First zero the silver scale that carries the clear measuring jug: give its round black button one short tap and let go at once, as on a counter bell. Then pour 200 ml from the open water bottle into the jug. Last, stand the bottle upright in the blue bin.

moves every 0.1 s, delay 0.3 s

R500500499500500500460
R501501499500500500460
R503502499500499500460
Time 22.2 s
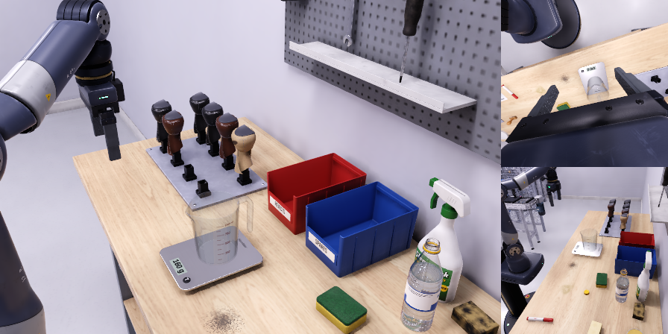C529 R428598449500600499451501587110e410561369

R505506499501498500460
R508511500501496499460
R512517500501494499460
R517524501502491499460
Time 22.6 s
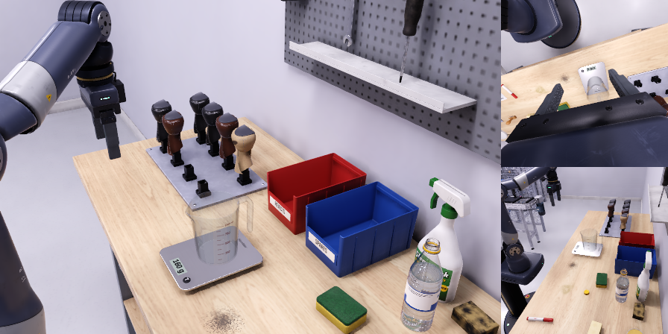C529 R429600450500600500450500587080e410561369

R522530501503489498460
R525535502503488498460
R527539502503487497460
R528541502503486497465
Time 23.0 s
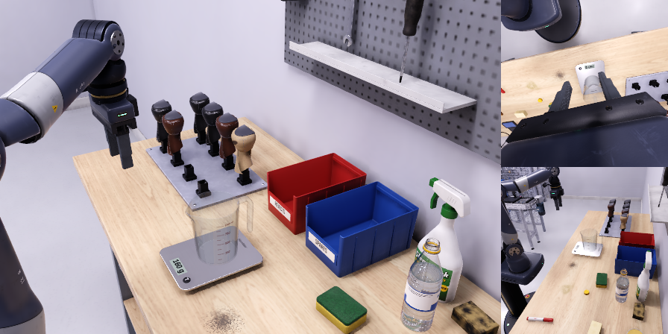C529 R436610450502600503439499579044e410561368

R528542502503485497500
R527543503503486497500
R524544502503487497500
R520545502503487498500
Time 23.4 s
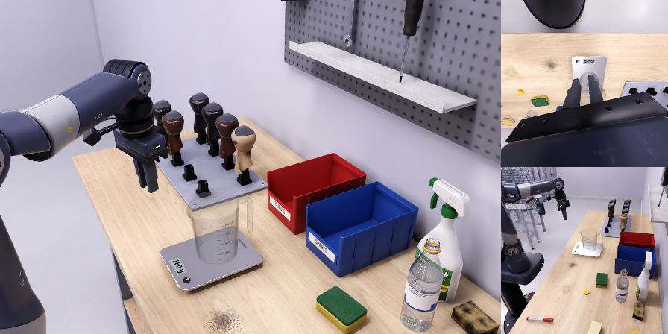C529 R448628452504600507424499565008e411561370

R515546502502488498500
R512547502502490498500
R507545501502491498500
R504542500502492498500
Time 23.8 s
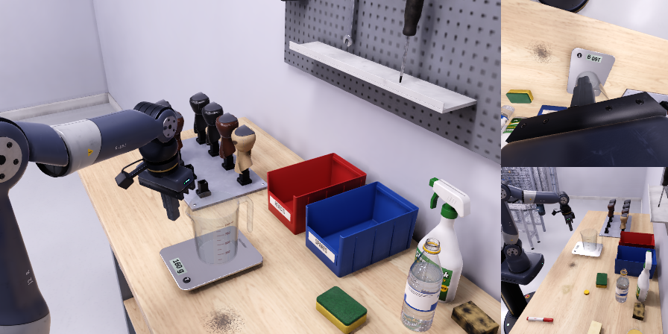C529 R457649453505599512413499548000e415562376

R502538500502494499500
R501531501502495499500
R500522500501496499500
R500514500
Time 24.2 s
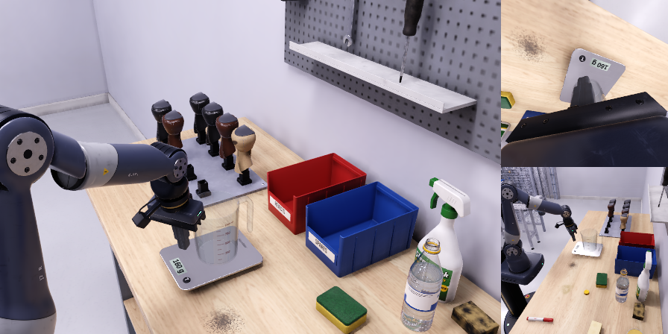C529 R459668454505599515407499537000e420564383

R500507499501499500500
R500504499
hold
hold
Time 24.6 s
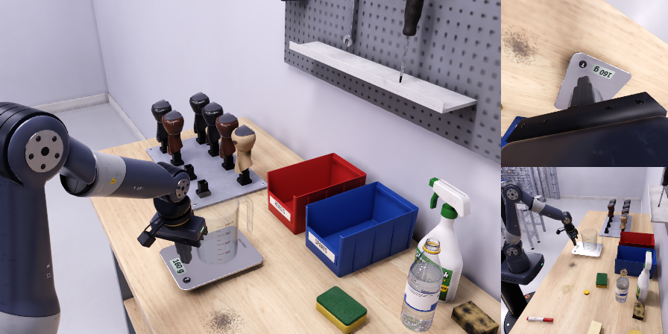C529 R459675454505598516406500533000e422565386

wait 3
R500499498
hold
R500499499
hold
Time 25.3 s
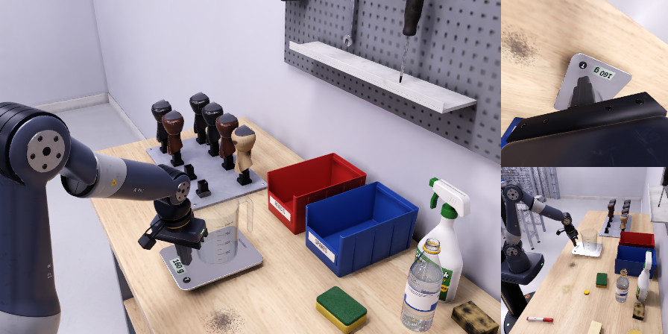C529 R459675454505598517406499533000e422565386

hold
R499505499499500499500
R499511499
R500515500
R500517500
R500518499
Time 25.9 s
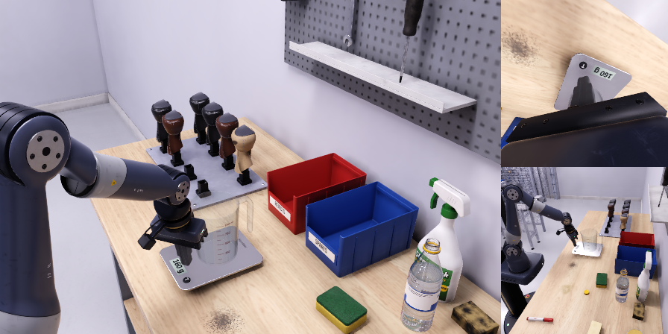C529 R459677454506599516406500533000e423565388

R500516499
R500515499
R500511499
R500497499
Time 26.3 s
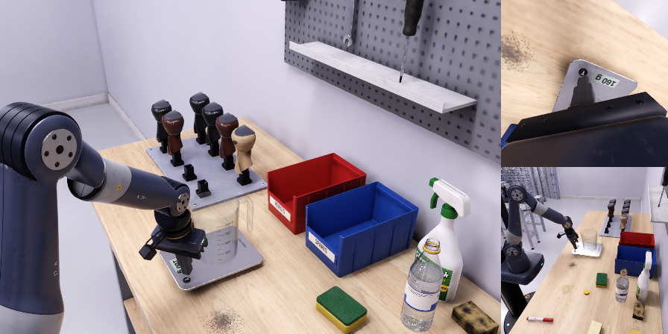C529 R459684454506599516406501533000e425567391

R499485498
R498473495
R497466492
R497466491
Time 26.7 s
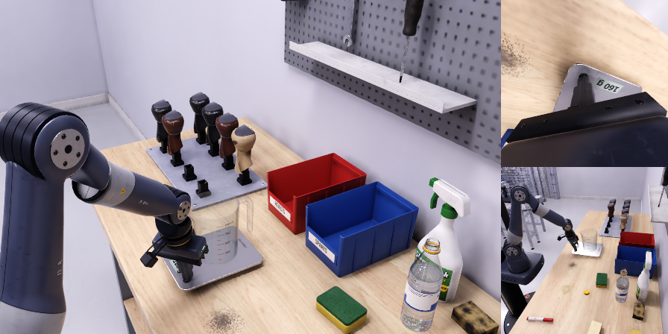C529 R459686454506599516406501533000e425567392

R498472493
R499484496
R500495498
hold
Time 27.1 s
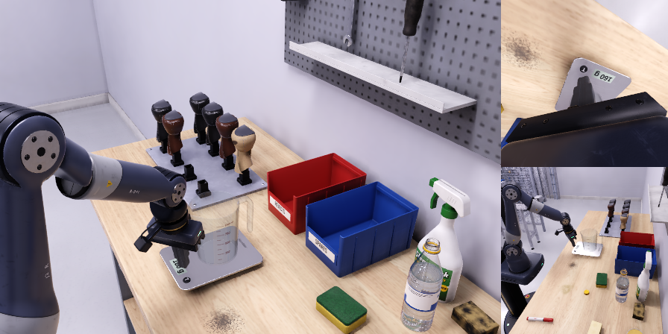C529 R458672451506598516406501533000e419563382

hold
R503499499501500500540
R508499497502501499540
R518497494503502498540
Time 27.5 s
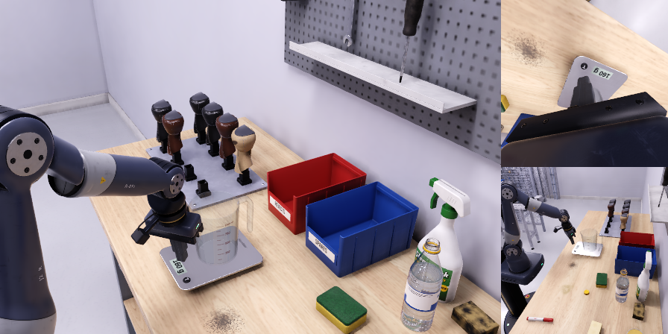C529 R458670451506599516406501533000e419563381

R527496491505504496540
R537495488506505495540
R545493485508507494540
R549492484509507493540
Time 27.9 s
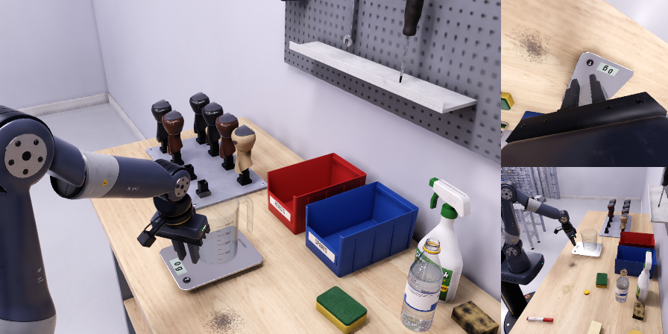C529 R465669449510597520407502536031e420563379

R550493483508507493540
R551493483508508493540
R551492483509508493535
R550492483509507493500
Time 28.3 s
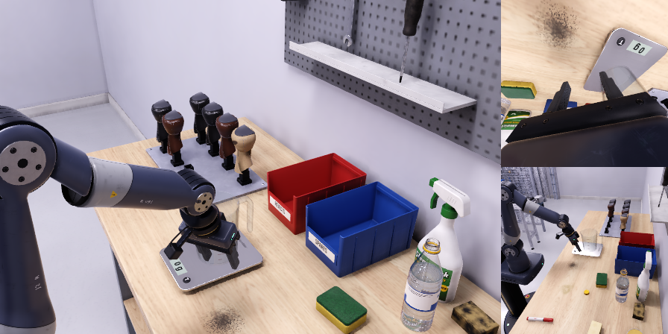C529 R486666443521593531411505546067e423563377

R550492483508507493500
R551492483508508493500
R550492483509508493500
R550492483509507492500
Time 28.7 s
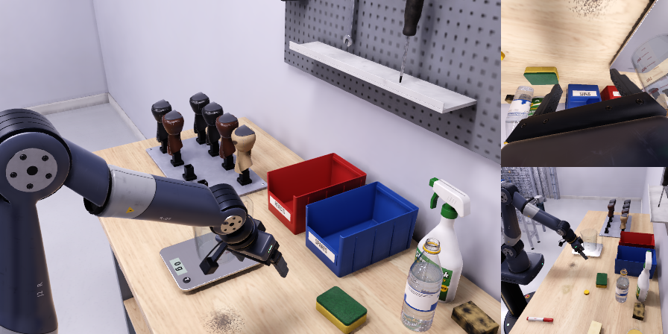C529 R509663436533586540418506556102e430564376

R550491483509507492500
R550491483508507493500
R550491482508508493500
R550491482509508493500
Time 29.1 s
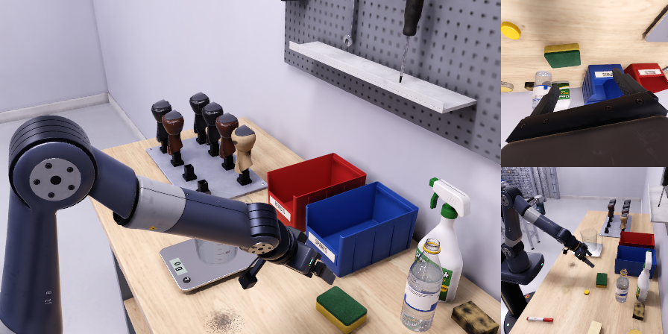C529 R531660429546576546425506566102e439567375

R549491483509507493500
R547492483508507493500
R542492484507506494500
R533493488506505495500
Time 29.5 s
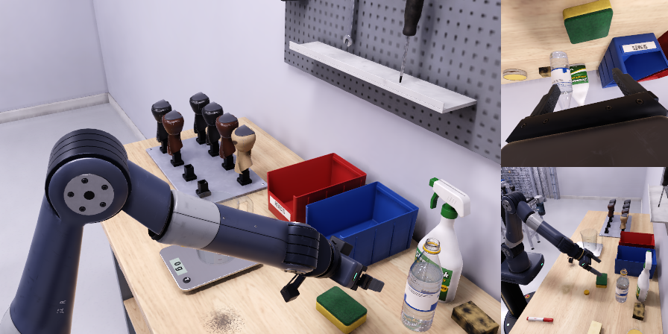C529 R553656422558564550433503574102e450572374

R524495492505504496500
R513496495
R505497497501501499500
hold
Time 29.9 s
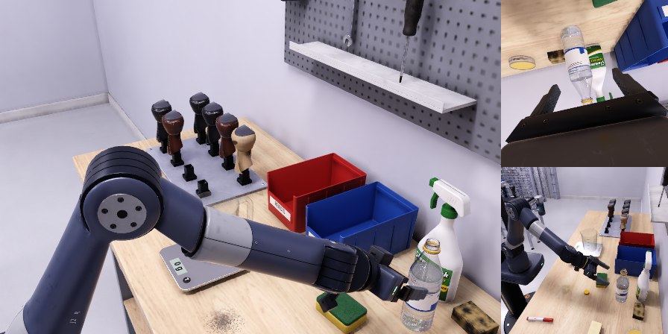C529 R569654417566556550439500580102e459577372

hold
hold
hold
hold
R498500500
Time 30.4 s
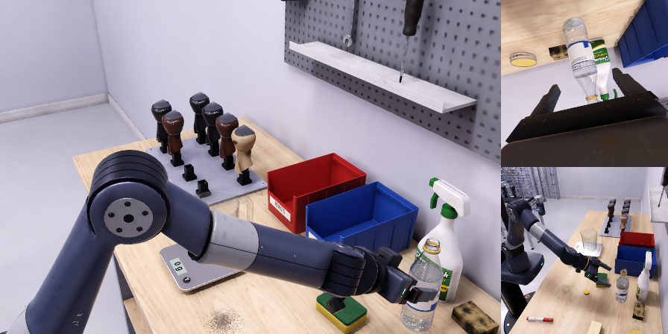C529 R571653416567555550440500580102e459577372

hold
R499499500
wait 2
R501500501
R503502502
R507506505
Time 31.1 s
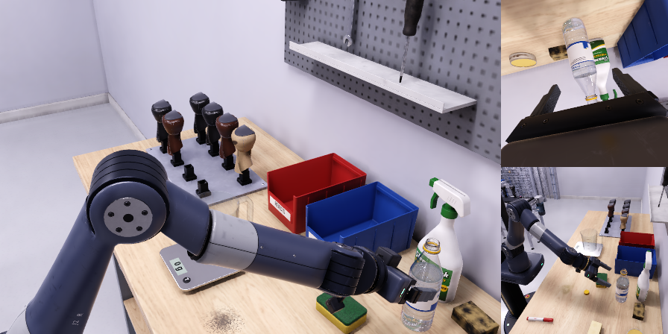C529 R570654416567555550440500580102e459577372

R511509507
R517513511
R520515513
R521516514
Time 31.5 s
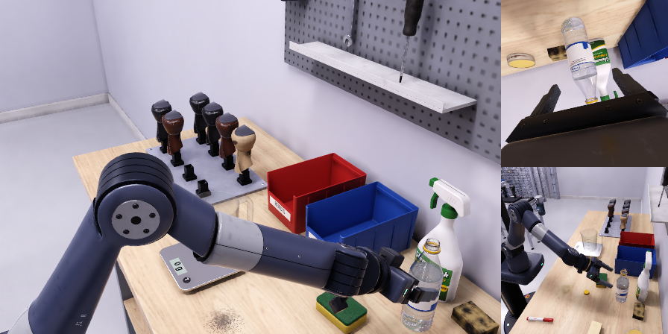C529 R574656419567555550440500580102e463580374

R519514512
R515511509
R510507506501500499460
R505503503500500499460
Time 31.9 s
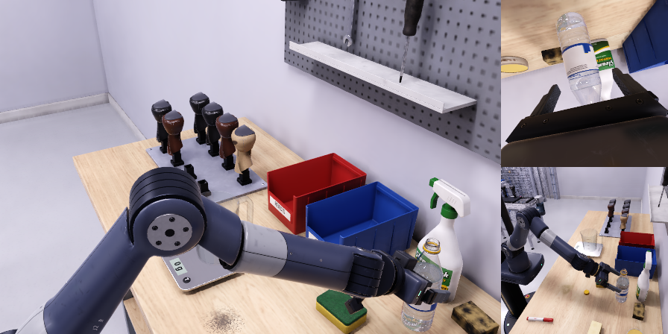C529 R583663425567555550440500580102e472588377

R502501501500500500460
R500500500500500500460
R499499500500500500466
hold
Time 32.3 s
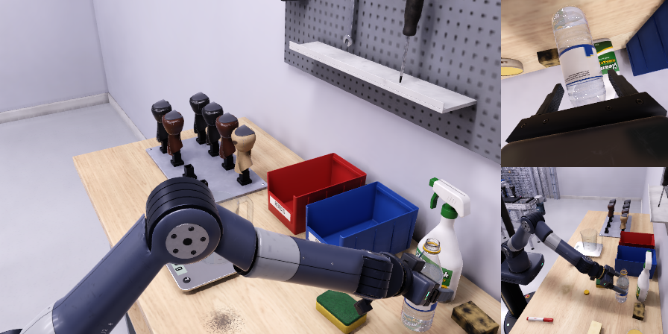C529 R586666427567554550440500580078e474591379

hold
hold
hold
hold
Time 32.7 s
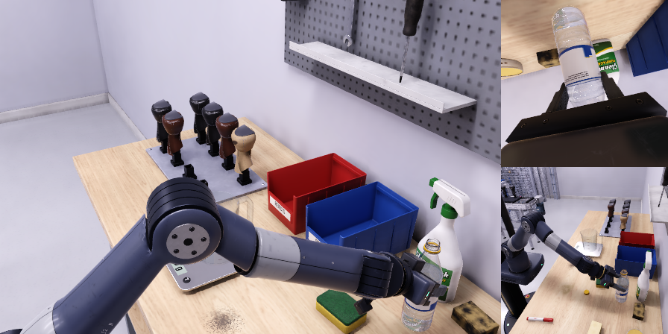C529 R586666427567554550440500580059e474591379

hold
hold
R499498499
hold
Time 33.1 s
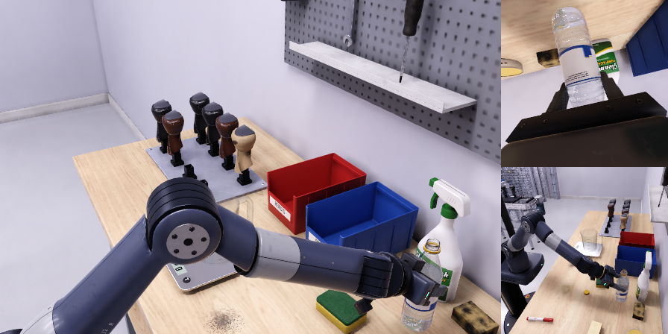C529 R586666427567554550440500580059e474591379

hold
R499496499
R499492499
R498485499
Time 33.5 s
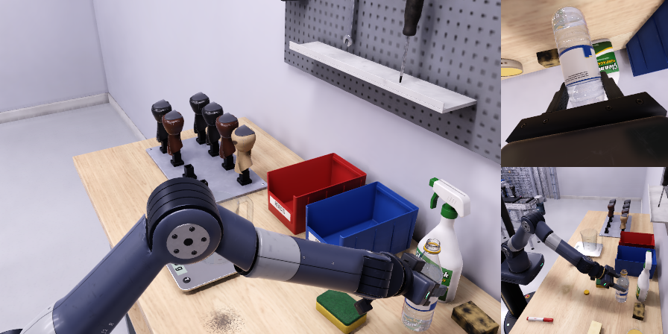C529 R586666427567554550440500580059e474591379

R495480499
R488475500498500500500
R481475502496500500500
R471480504495500501500
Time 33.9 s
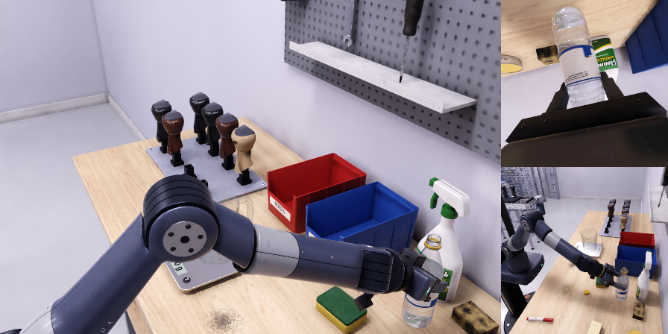C529 R585661427567555550440500580059e472589378

R462487505494500501500
R455492505492500501500
R450497506490500502500
R448499507490500502500
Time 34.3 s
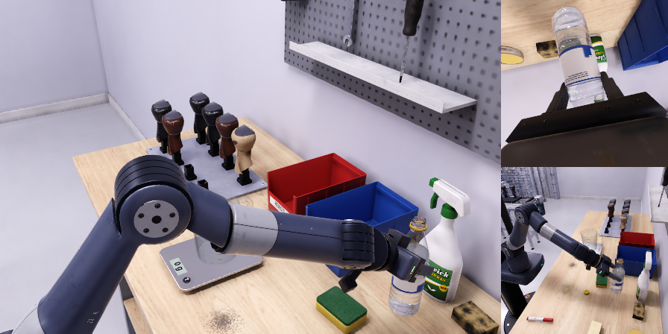C529 R576653428566558547440505580059e465582378

R447500507490500502500
R447500506490500503500
R446500506490500503500
R446500506490500502500
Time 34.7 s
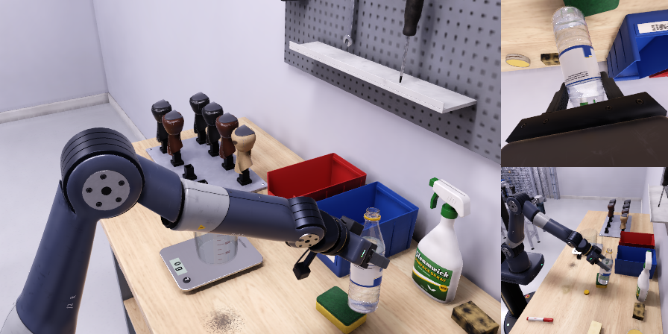C529 R551652431565567536440516578059e446570379

R447500506490500502500
R447500506490500502500
R447500506490500502500
R447500506490500502500
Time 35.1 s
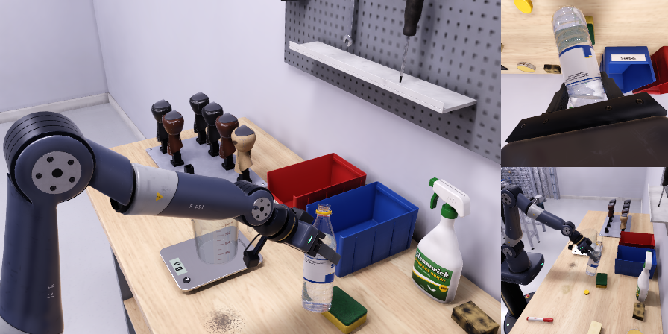C529 R528652433563574525439526575059e431565377

R447501506490500503500
R446501506490500503500
R448500506490500502500
R449500506490499502500
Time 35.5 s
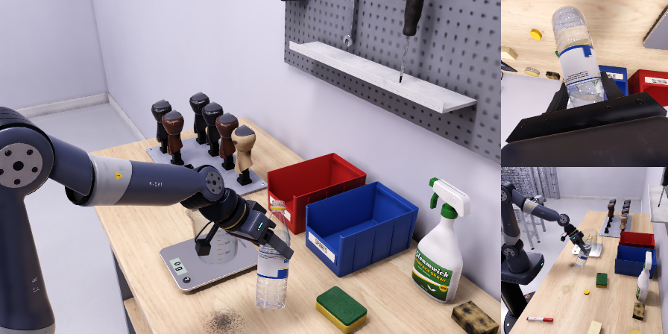C529 R505653436561578513439536570059e420562375

R451500506489499503500
R458499506488500503500
R465498506487500503500
R475497506486500504500
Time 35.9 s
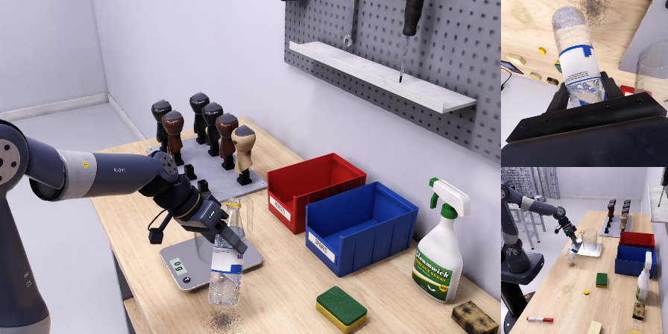C529 R483653438559581502437544564059e414561373

R484495507485500504500
R492495506485500503500
R497496505487500503500
R500496503490500502500
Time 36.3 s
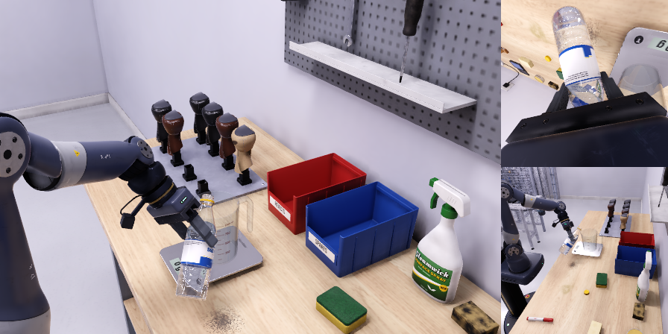C529 R471651441556582485436554554059e414562379

R500497502493499501500
R500498500496499501500
R500498500
R500498499
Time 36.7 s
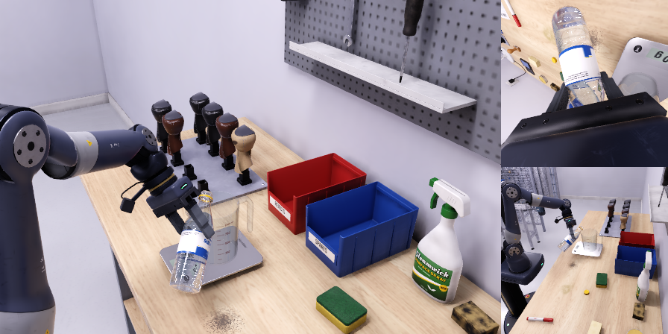C529 R471650443554580473434560545059e416564387

R500498499499500500500
hold
hold
hold
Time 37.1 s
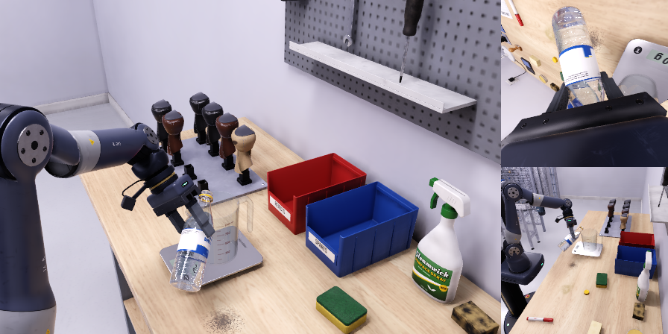C529 R471650443553580472433560544059e416564387

hold
R500499498
hold
R501499498
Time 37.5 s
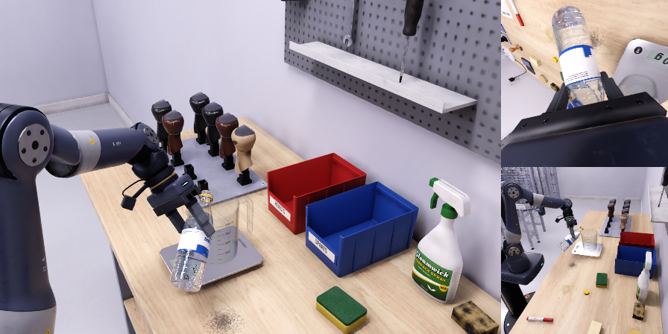C529 R471650443553580471433560544059e416564388

hold
hold
hold
R499497500495500501500
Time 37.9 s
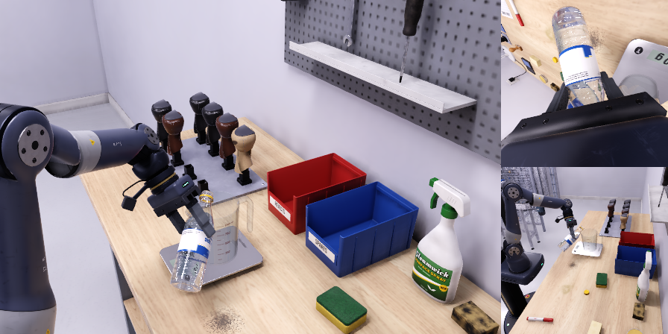C529 R471650443553580471434560544059e416564387

R500495501491500502500
R500494503489500502500
R500494503488500502500
R500493501487500502500
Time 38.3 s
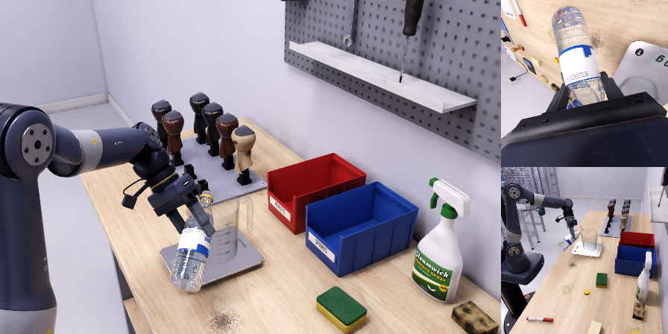C529 R471649443552579468433562541059e417565389

R501493500487500502500
R500494499490500502500
R500496499493500502500
R500496498494500501500
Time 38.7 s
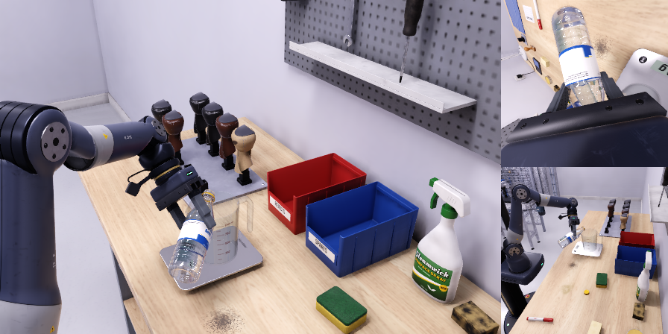C529 R471647445550572452431567528059e419569399

R500496498495500501500
R500497498496500500500
R500497499496500500500
R500496499496500501500
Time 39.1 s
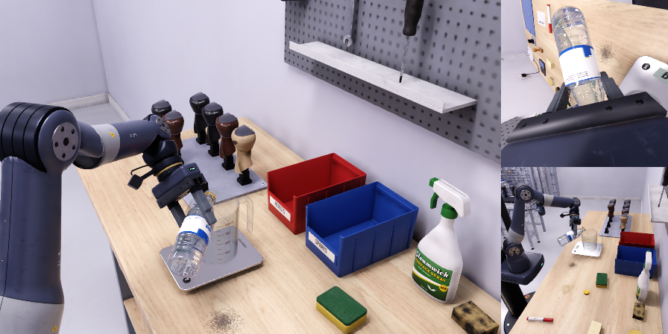C529 R471646445548568445429567522059e420570402

R500496498497500501500
R500497498497500500500
R499497498497500500500
R499497499497500501500
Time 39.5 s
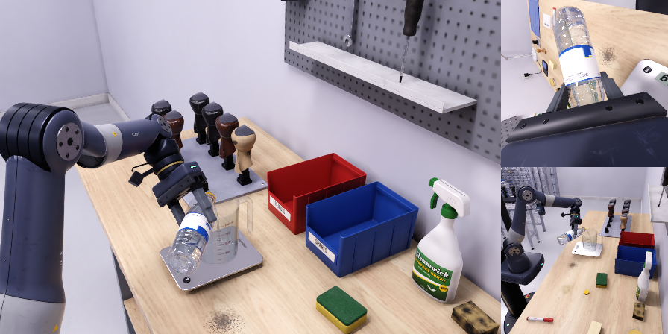C529 R471645445548566442429568519059e421571404

R500497499497500501500
R500498498497500500500
R500498498498500500500
R500497499498500500500
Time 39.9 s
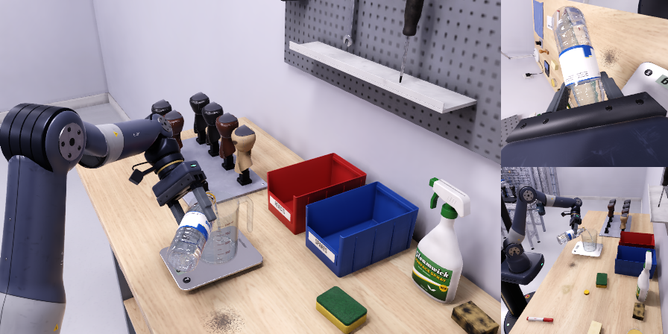C529 R471644445547564439428568516059e421572405

R500497499498500501500
R500498499498500501500
hold
hold
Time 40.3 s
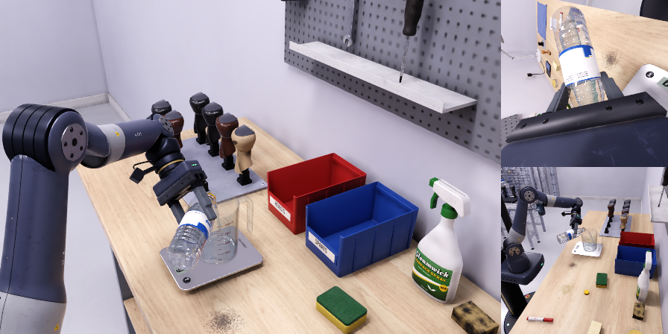C529 R471644445547562438428568514059e421573406

hold
hold
hold
hold
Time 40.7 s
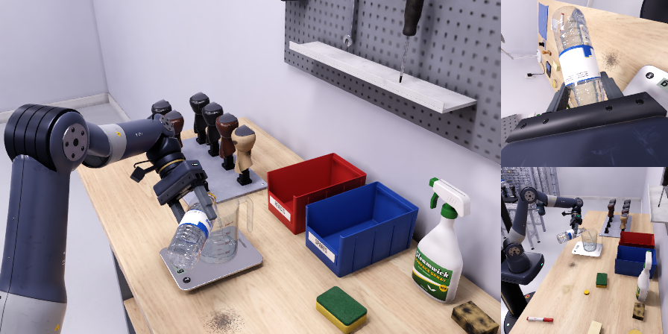C529 R471644445547562437428568513059e421573406

hold
hold
hold
hold
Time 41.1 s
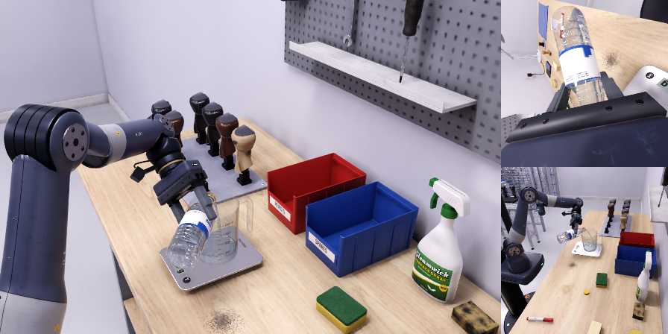C529 R471644445547562437428568513059e421573406

hold
hold
hold
hold
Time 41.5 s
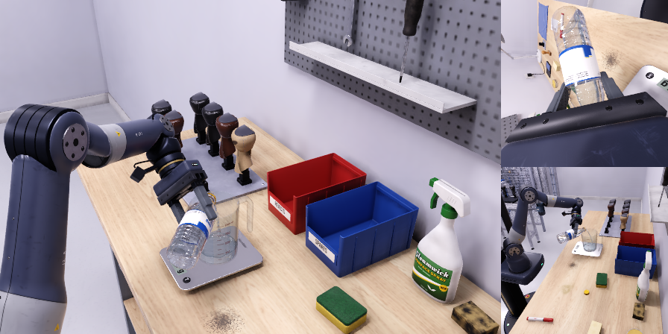C529 R471644445547562437428568513059e421573406

hold
hold
hold
hold
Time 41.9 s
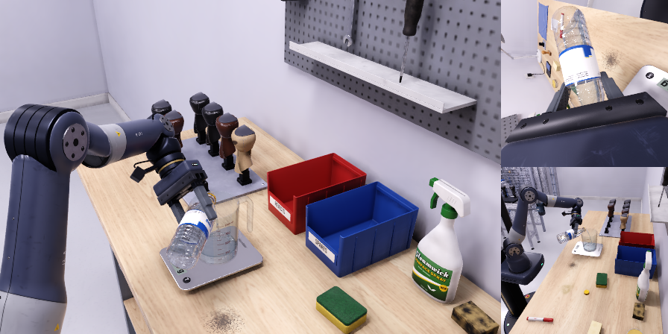C529 R471644445547562437428568513059e421573406

hold
hold
hold
hold
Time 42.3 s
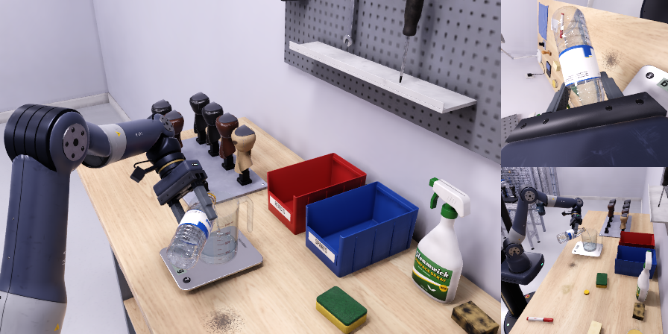C529 R471644445547562437428568513059e421573406

hold
hold
hold
hold
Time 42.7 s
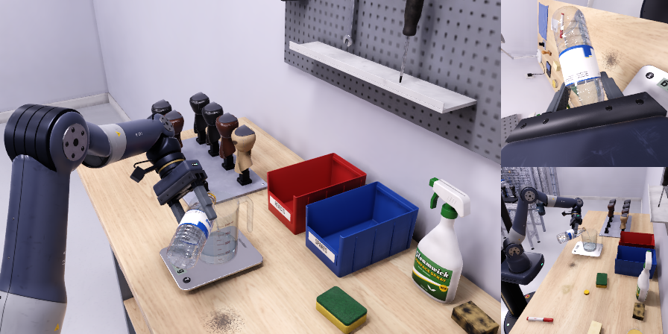C529 R471644445547562437428568513059e421573406

hold
hold
hold
hold
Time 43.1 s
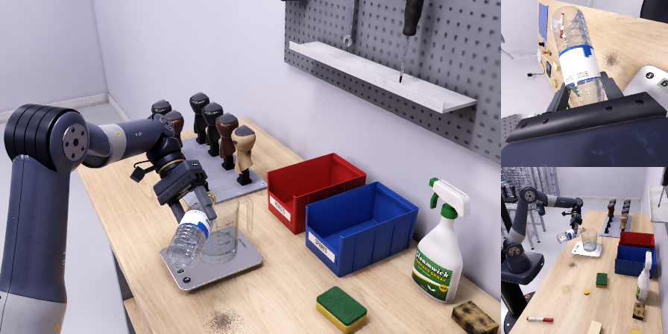C529 R471644445547562437428568513059e421573406

hold
hold
hold
R500501498503500499500
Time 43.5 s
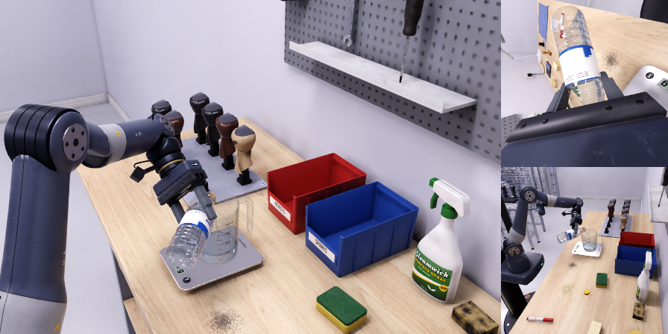C529 R471644445547562437428568513059e421573406

R499503499508500498500
R499505499513500498500
R500507499516500497500
R500508498517500496500
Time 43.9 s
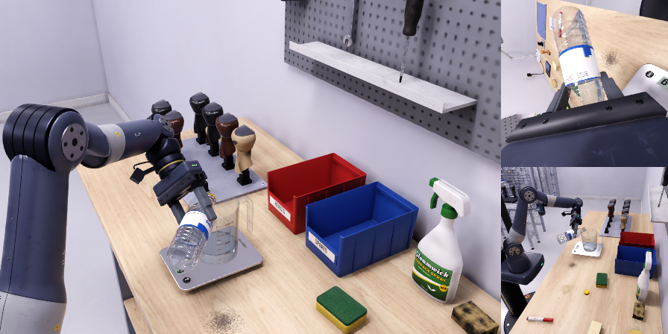C529 R471644445547564439429568516059e421573406

R499507497517500497500
R499505496515500498500
R499503495512500498500
R499502496508500498500
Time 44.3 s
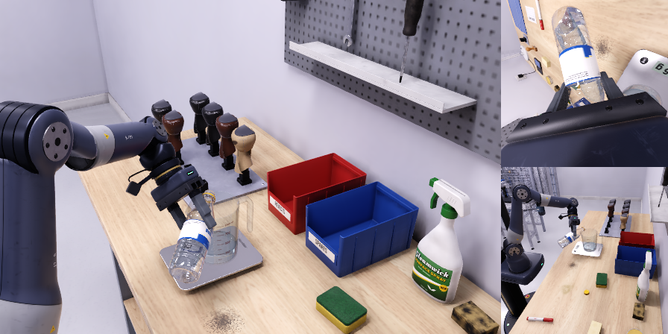C529 R471648444551576459432565534059e418567395

R499502497506500499500
hold
hold
hold
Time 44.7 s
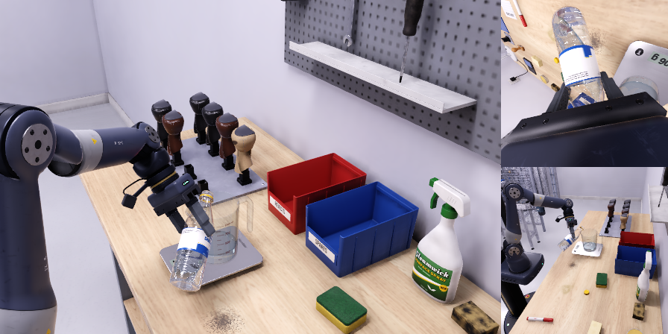C529 R471650443553580471433560544059e416564388

hold
hold
hold
hold
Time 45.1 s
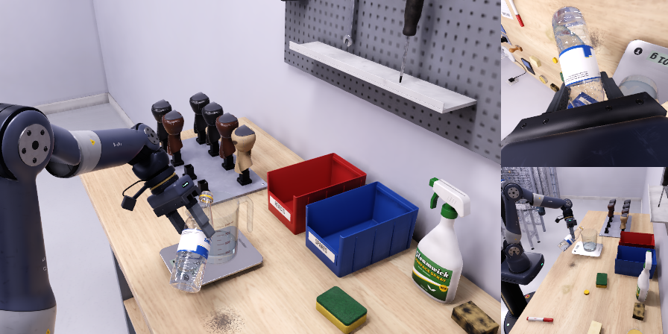C529 R471650443553580471433560544059e416564388

hold
hold
hold
hold
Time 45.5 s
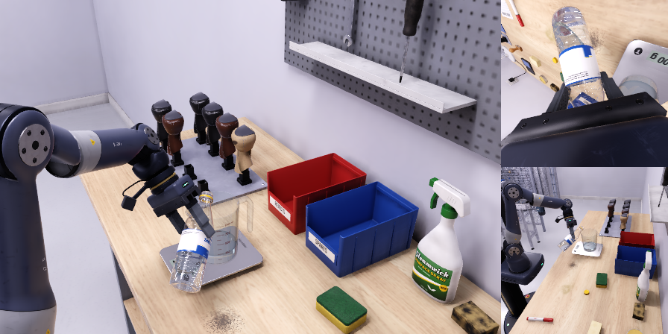C529 R471650443553580471433560544059e416564388

hold
hold
hold
hold
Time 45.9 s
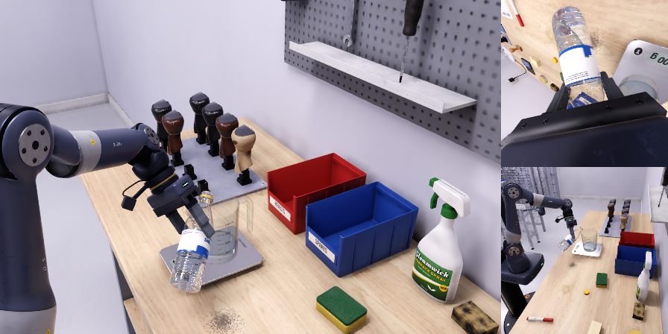C529 R471650443553580471433560544059e416564388

R500499499501500499500
R500500498502500499500
R500501496504500499500
R500501496506501499500
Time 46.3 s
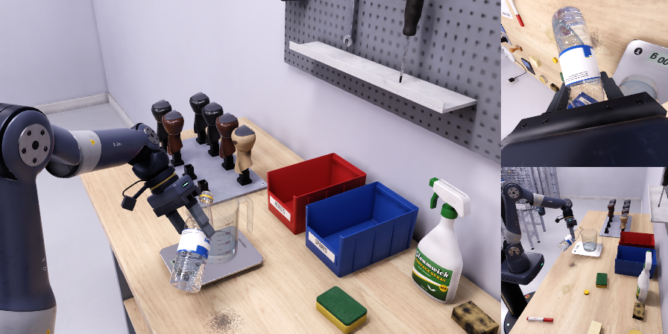C529 R471650443553580472434560545059e416564387

R500501495510501498500
R502501495512500497500
R507498497513500497500
R513494501514501497500
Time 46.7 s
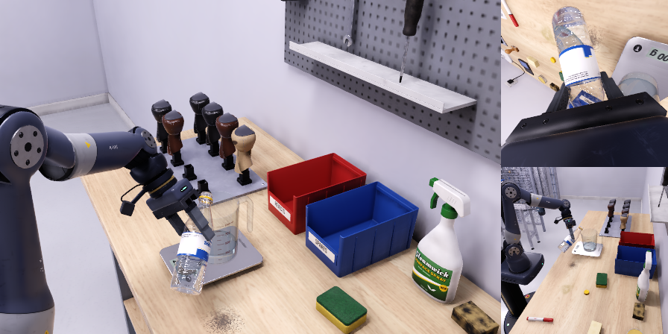C529 R471651442555581480435556551059e415563382

R522488506514501497500
R529482511513501497500
R535478515511502497500
R539475518511502496500
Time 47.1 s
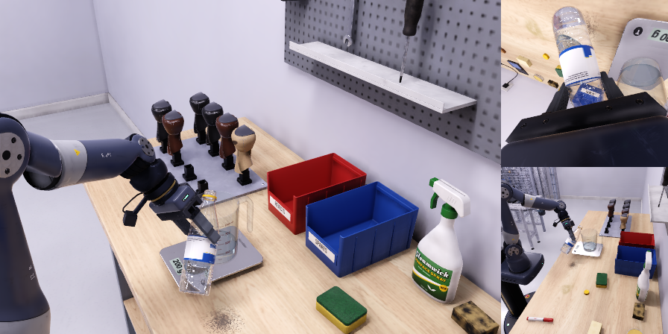C529 R477649443558581497438547563059e413561375

R541474519511502496500
R541473519511502497500
R542475520511502497500
R543478520511502496500
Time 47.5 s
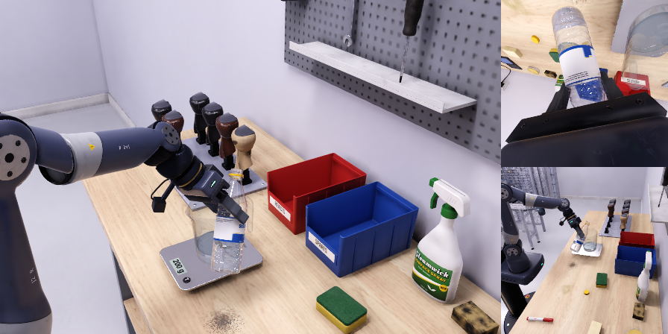C529 R491640450561579508441539571059e416562376

R543482520511502496500
R544486521512502496500
R546491521512502496500
R547495522512502496500
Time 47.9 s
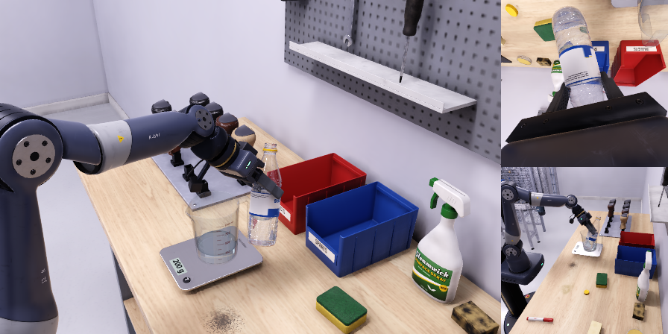C529 R512630461565573520446527579059e424564383

R547497522511502497500
R546498522511502497500
R545499521511502497500
R543500520510502497500
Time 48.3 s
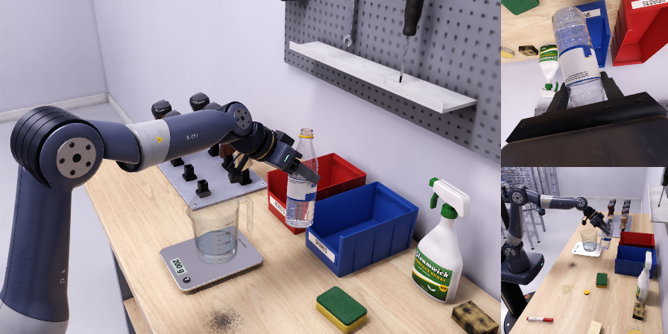C529 R533628471569565530449515585059e436570392

R539502518508502497500
R532503515506501498500
R522502510505500498500
R514502506
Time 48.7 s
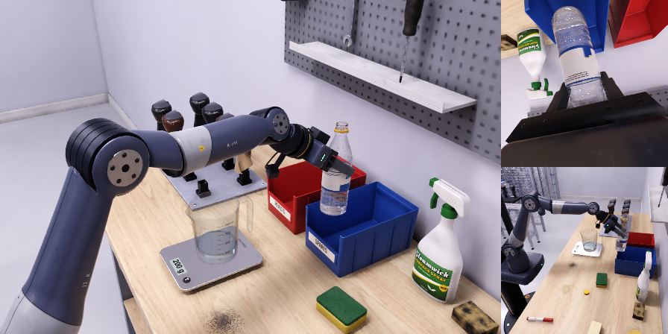C529 R552629480573558537452504588059e448579400

R507501503
R503500501501501500500
hold
hold
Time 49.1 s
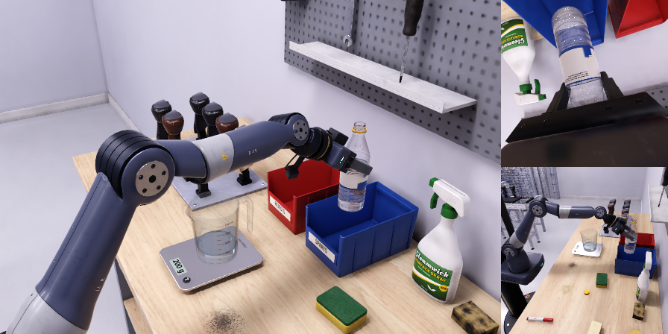C529 R559630484574555539453501588059e454585404

hold
hold
hold
R498498499
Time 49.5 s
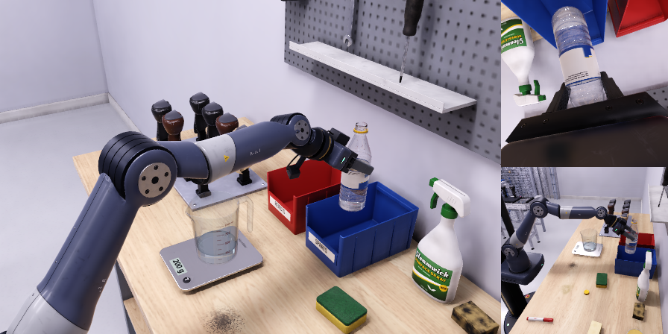C529 R560630484574555539453500588059e454585404

hold
hold
hold
R500502498
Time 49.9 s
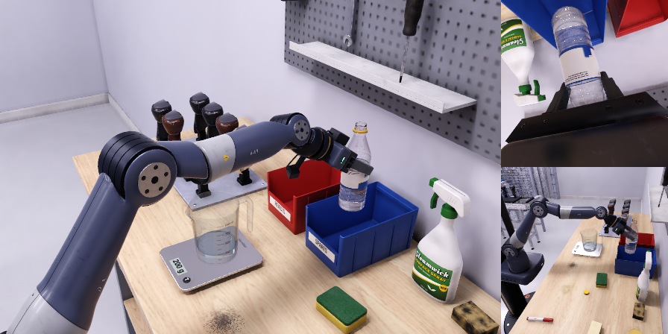C529 R559630484574555539453500588059e454585404

R499507498
R499517498
R499526499501499499500
R500537499
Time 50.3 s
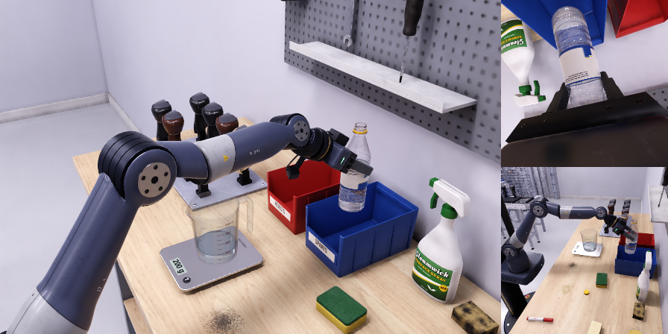C529 R559632484574555539453500588059e454585404

R500543498500500500500
R500544498
R499541499
R499533499
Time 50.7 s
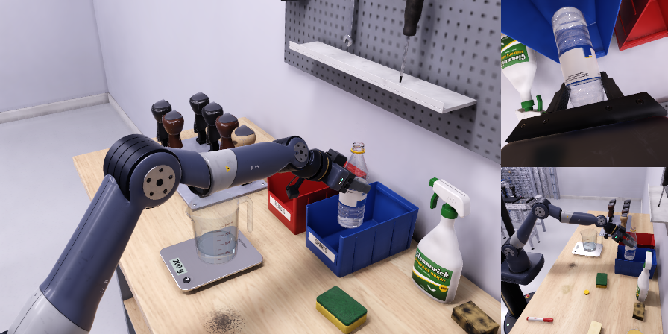C529 R560648484574554540453500588059e456588406

R499523499
R499513498
R499507498
R499503499
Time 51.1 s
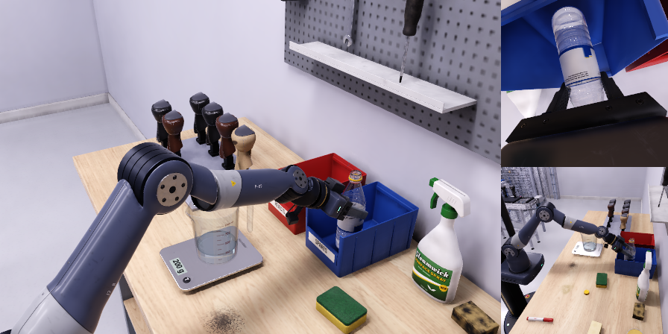C529 R559663484574554540453500588059e460593409

hold
hold
hold
R499499499500500500500
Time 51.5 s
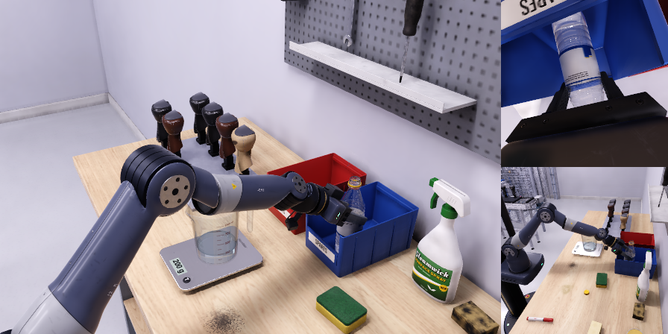C529 R559665484574554540453500588059e460594409

hold
hold
hold
hold
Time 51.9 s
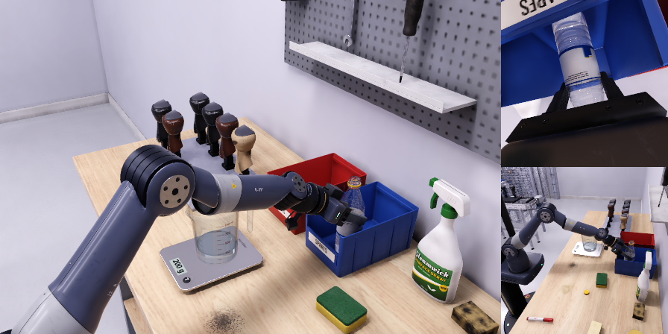C529 R559665484574554539453501588059e460594410

hold
hold
hold
R499499499500500500523
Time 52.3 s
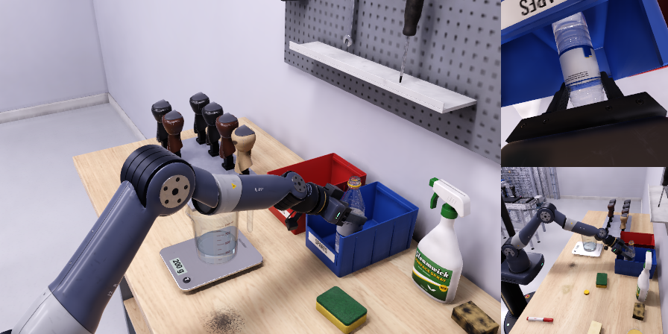C529 R559665484574554540453501588059e460594410

hold
hold
hold
hold
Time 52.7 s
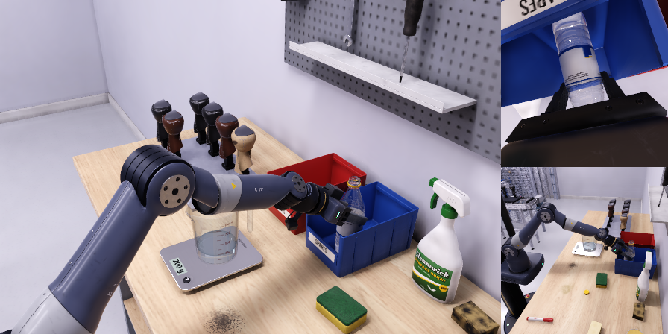C529 R559665484574554539453501588070e460594410

hold
hold
R498498497
R495495496501500500500
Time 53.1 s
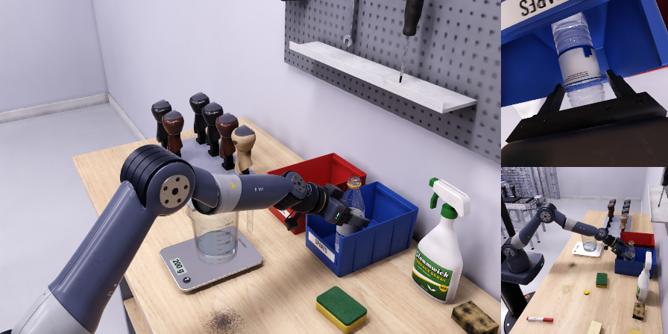C529 R559665484574554539453501588082e460593410

R490488493
R484481491
R478474488
R474470486
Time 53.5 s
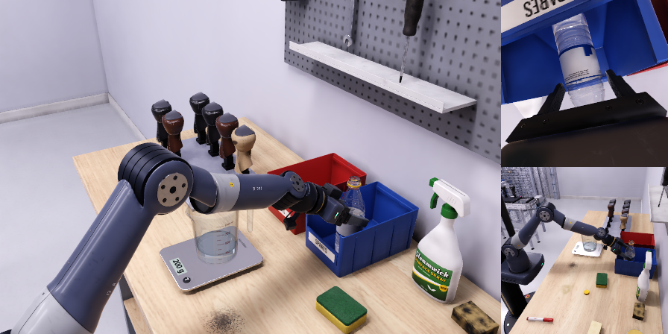C529 R557663483574554540453500588082e458591408

R471466484
R470465484
R472468485
R475472486
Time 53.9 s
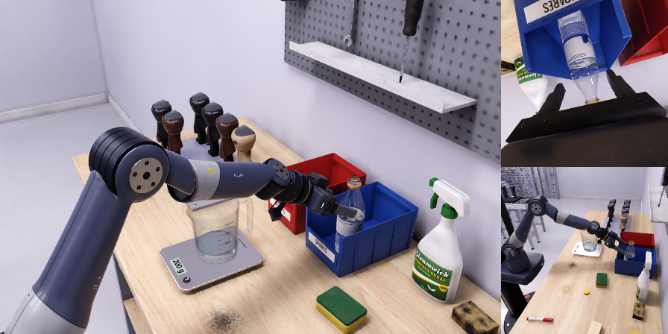C529 R546650477574554540453500588082e448579401

R481478490
R487485493
R493492496
R497496497
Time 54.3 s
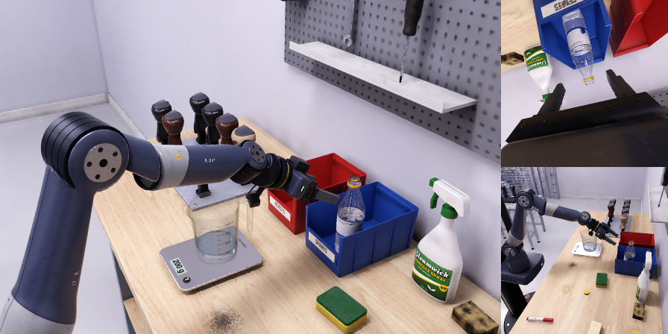C529 R537638472574554540453500588082e440572394

hold
hold
hold
R500499499
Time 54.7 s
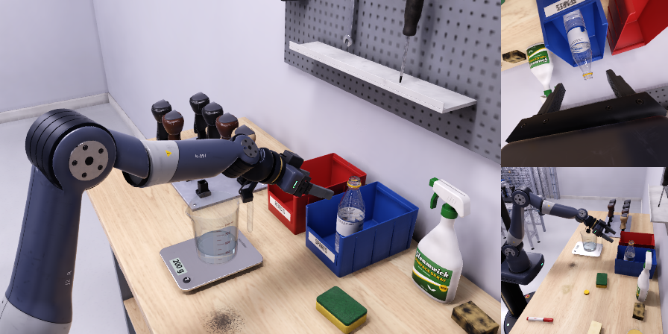C529 R534635471574554540453500588082e436570391

hold
R501499499
hold
R500499499
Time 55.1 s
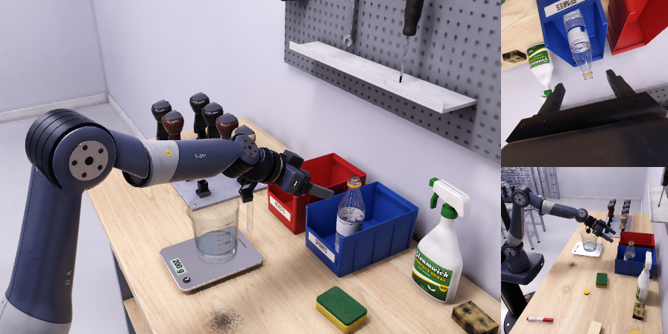C529 R534635471574554540453500588082e436570391

hold
hold
hold
hold
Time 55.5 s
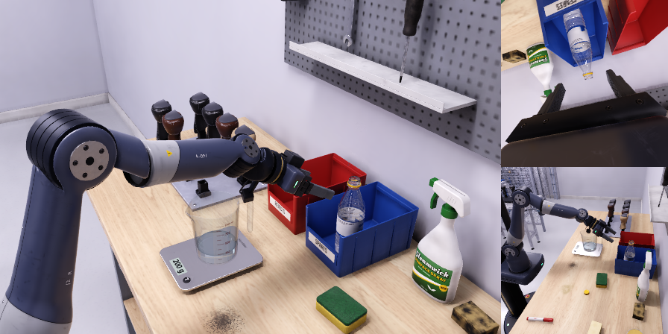C529 R534635471574554540453500588082e436570391

hold
hold
hold
hold
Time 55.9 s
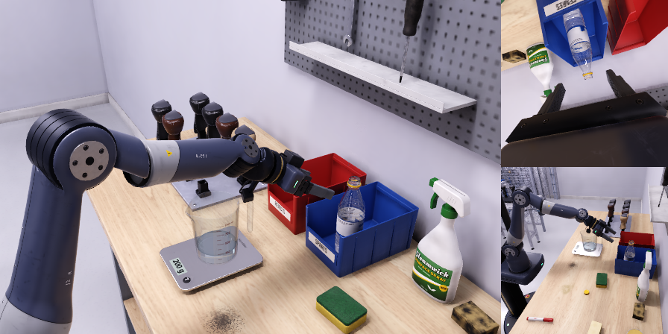C529 R534635471574554540453500588082e436570391

hold
hold
hold
hold
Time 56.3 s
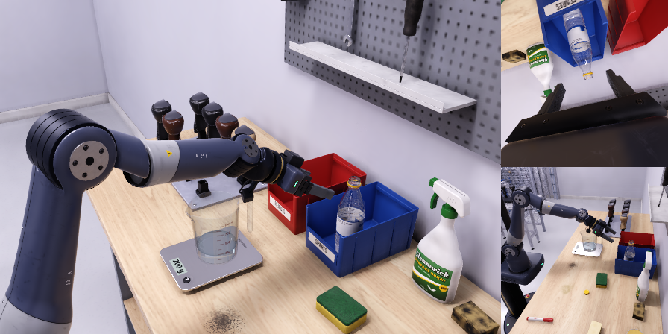C529 R534635471574554540453500588082e436570391

hold
hold
hold
hold
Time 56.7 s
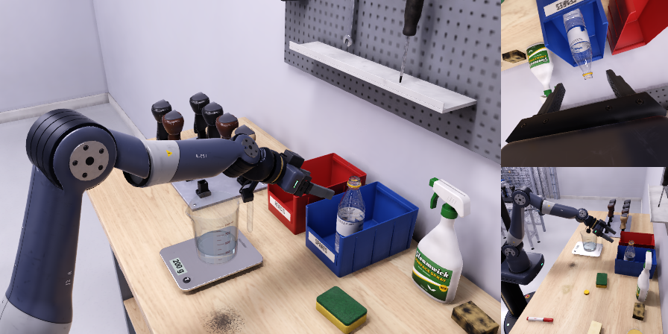C529 R534635471574554540453500588082e436570391

done
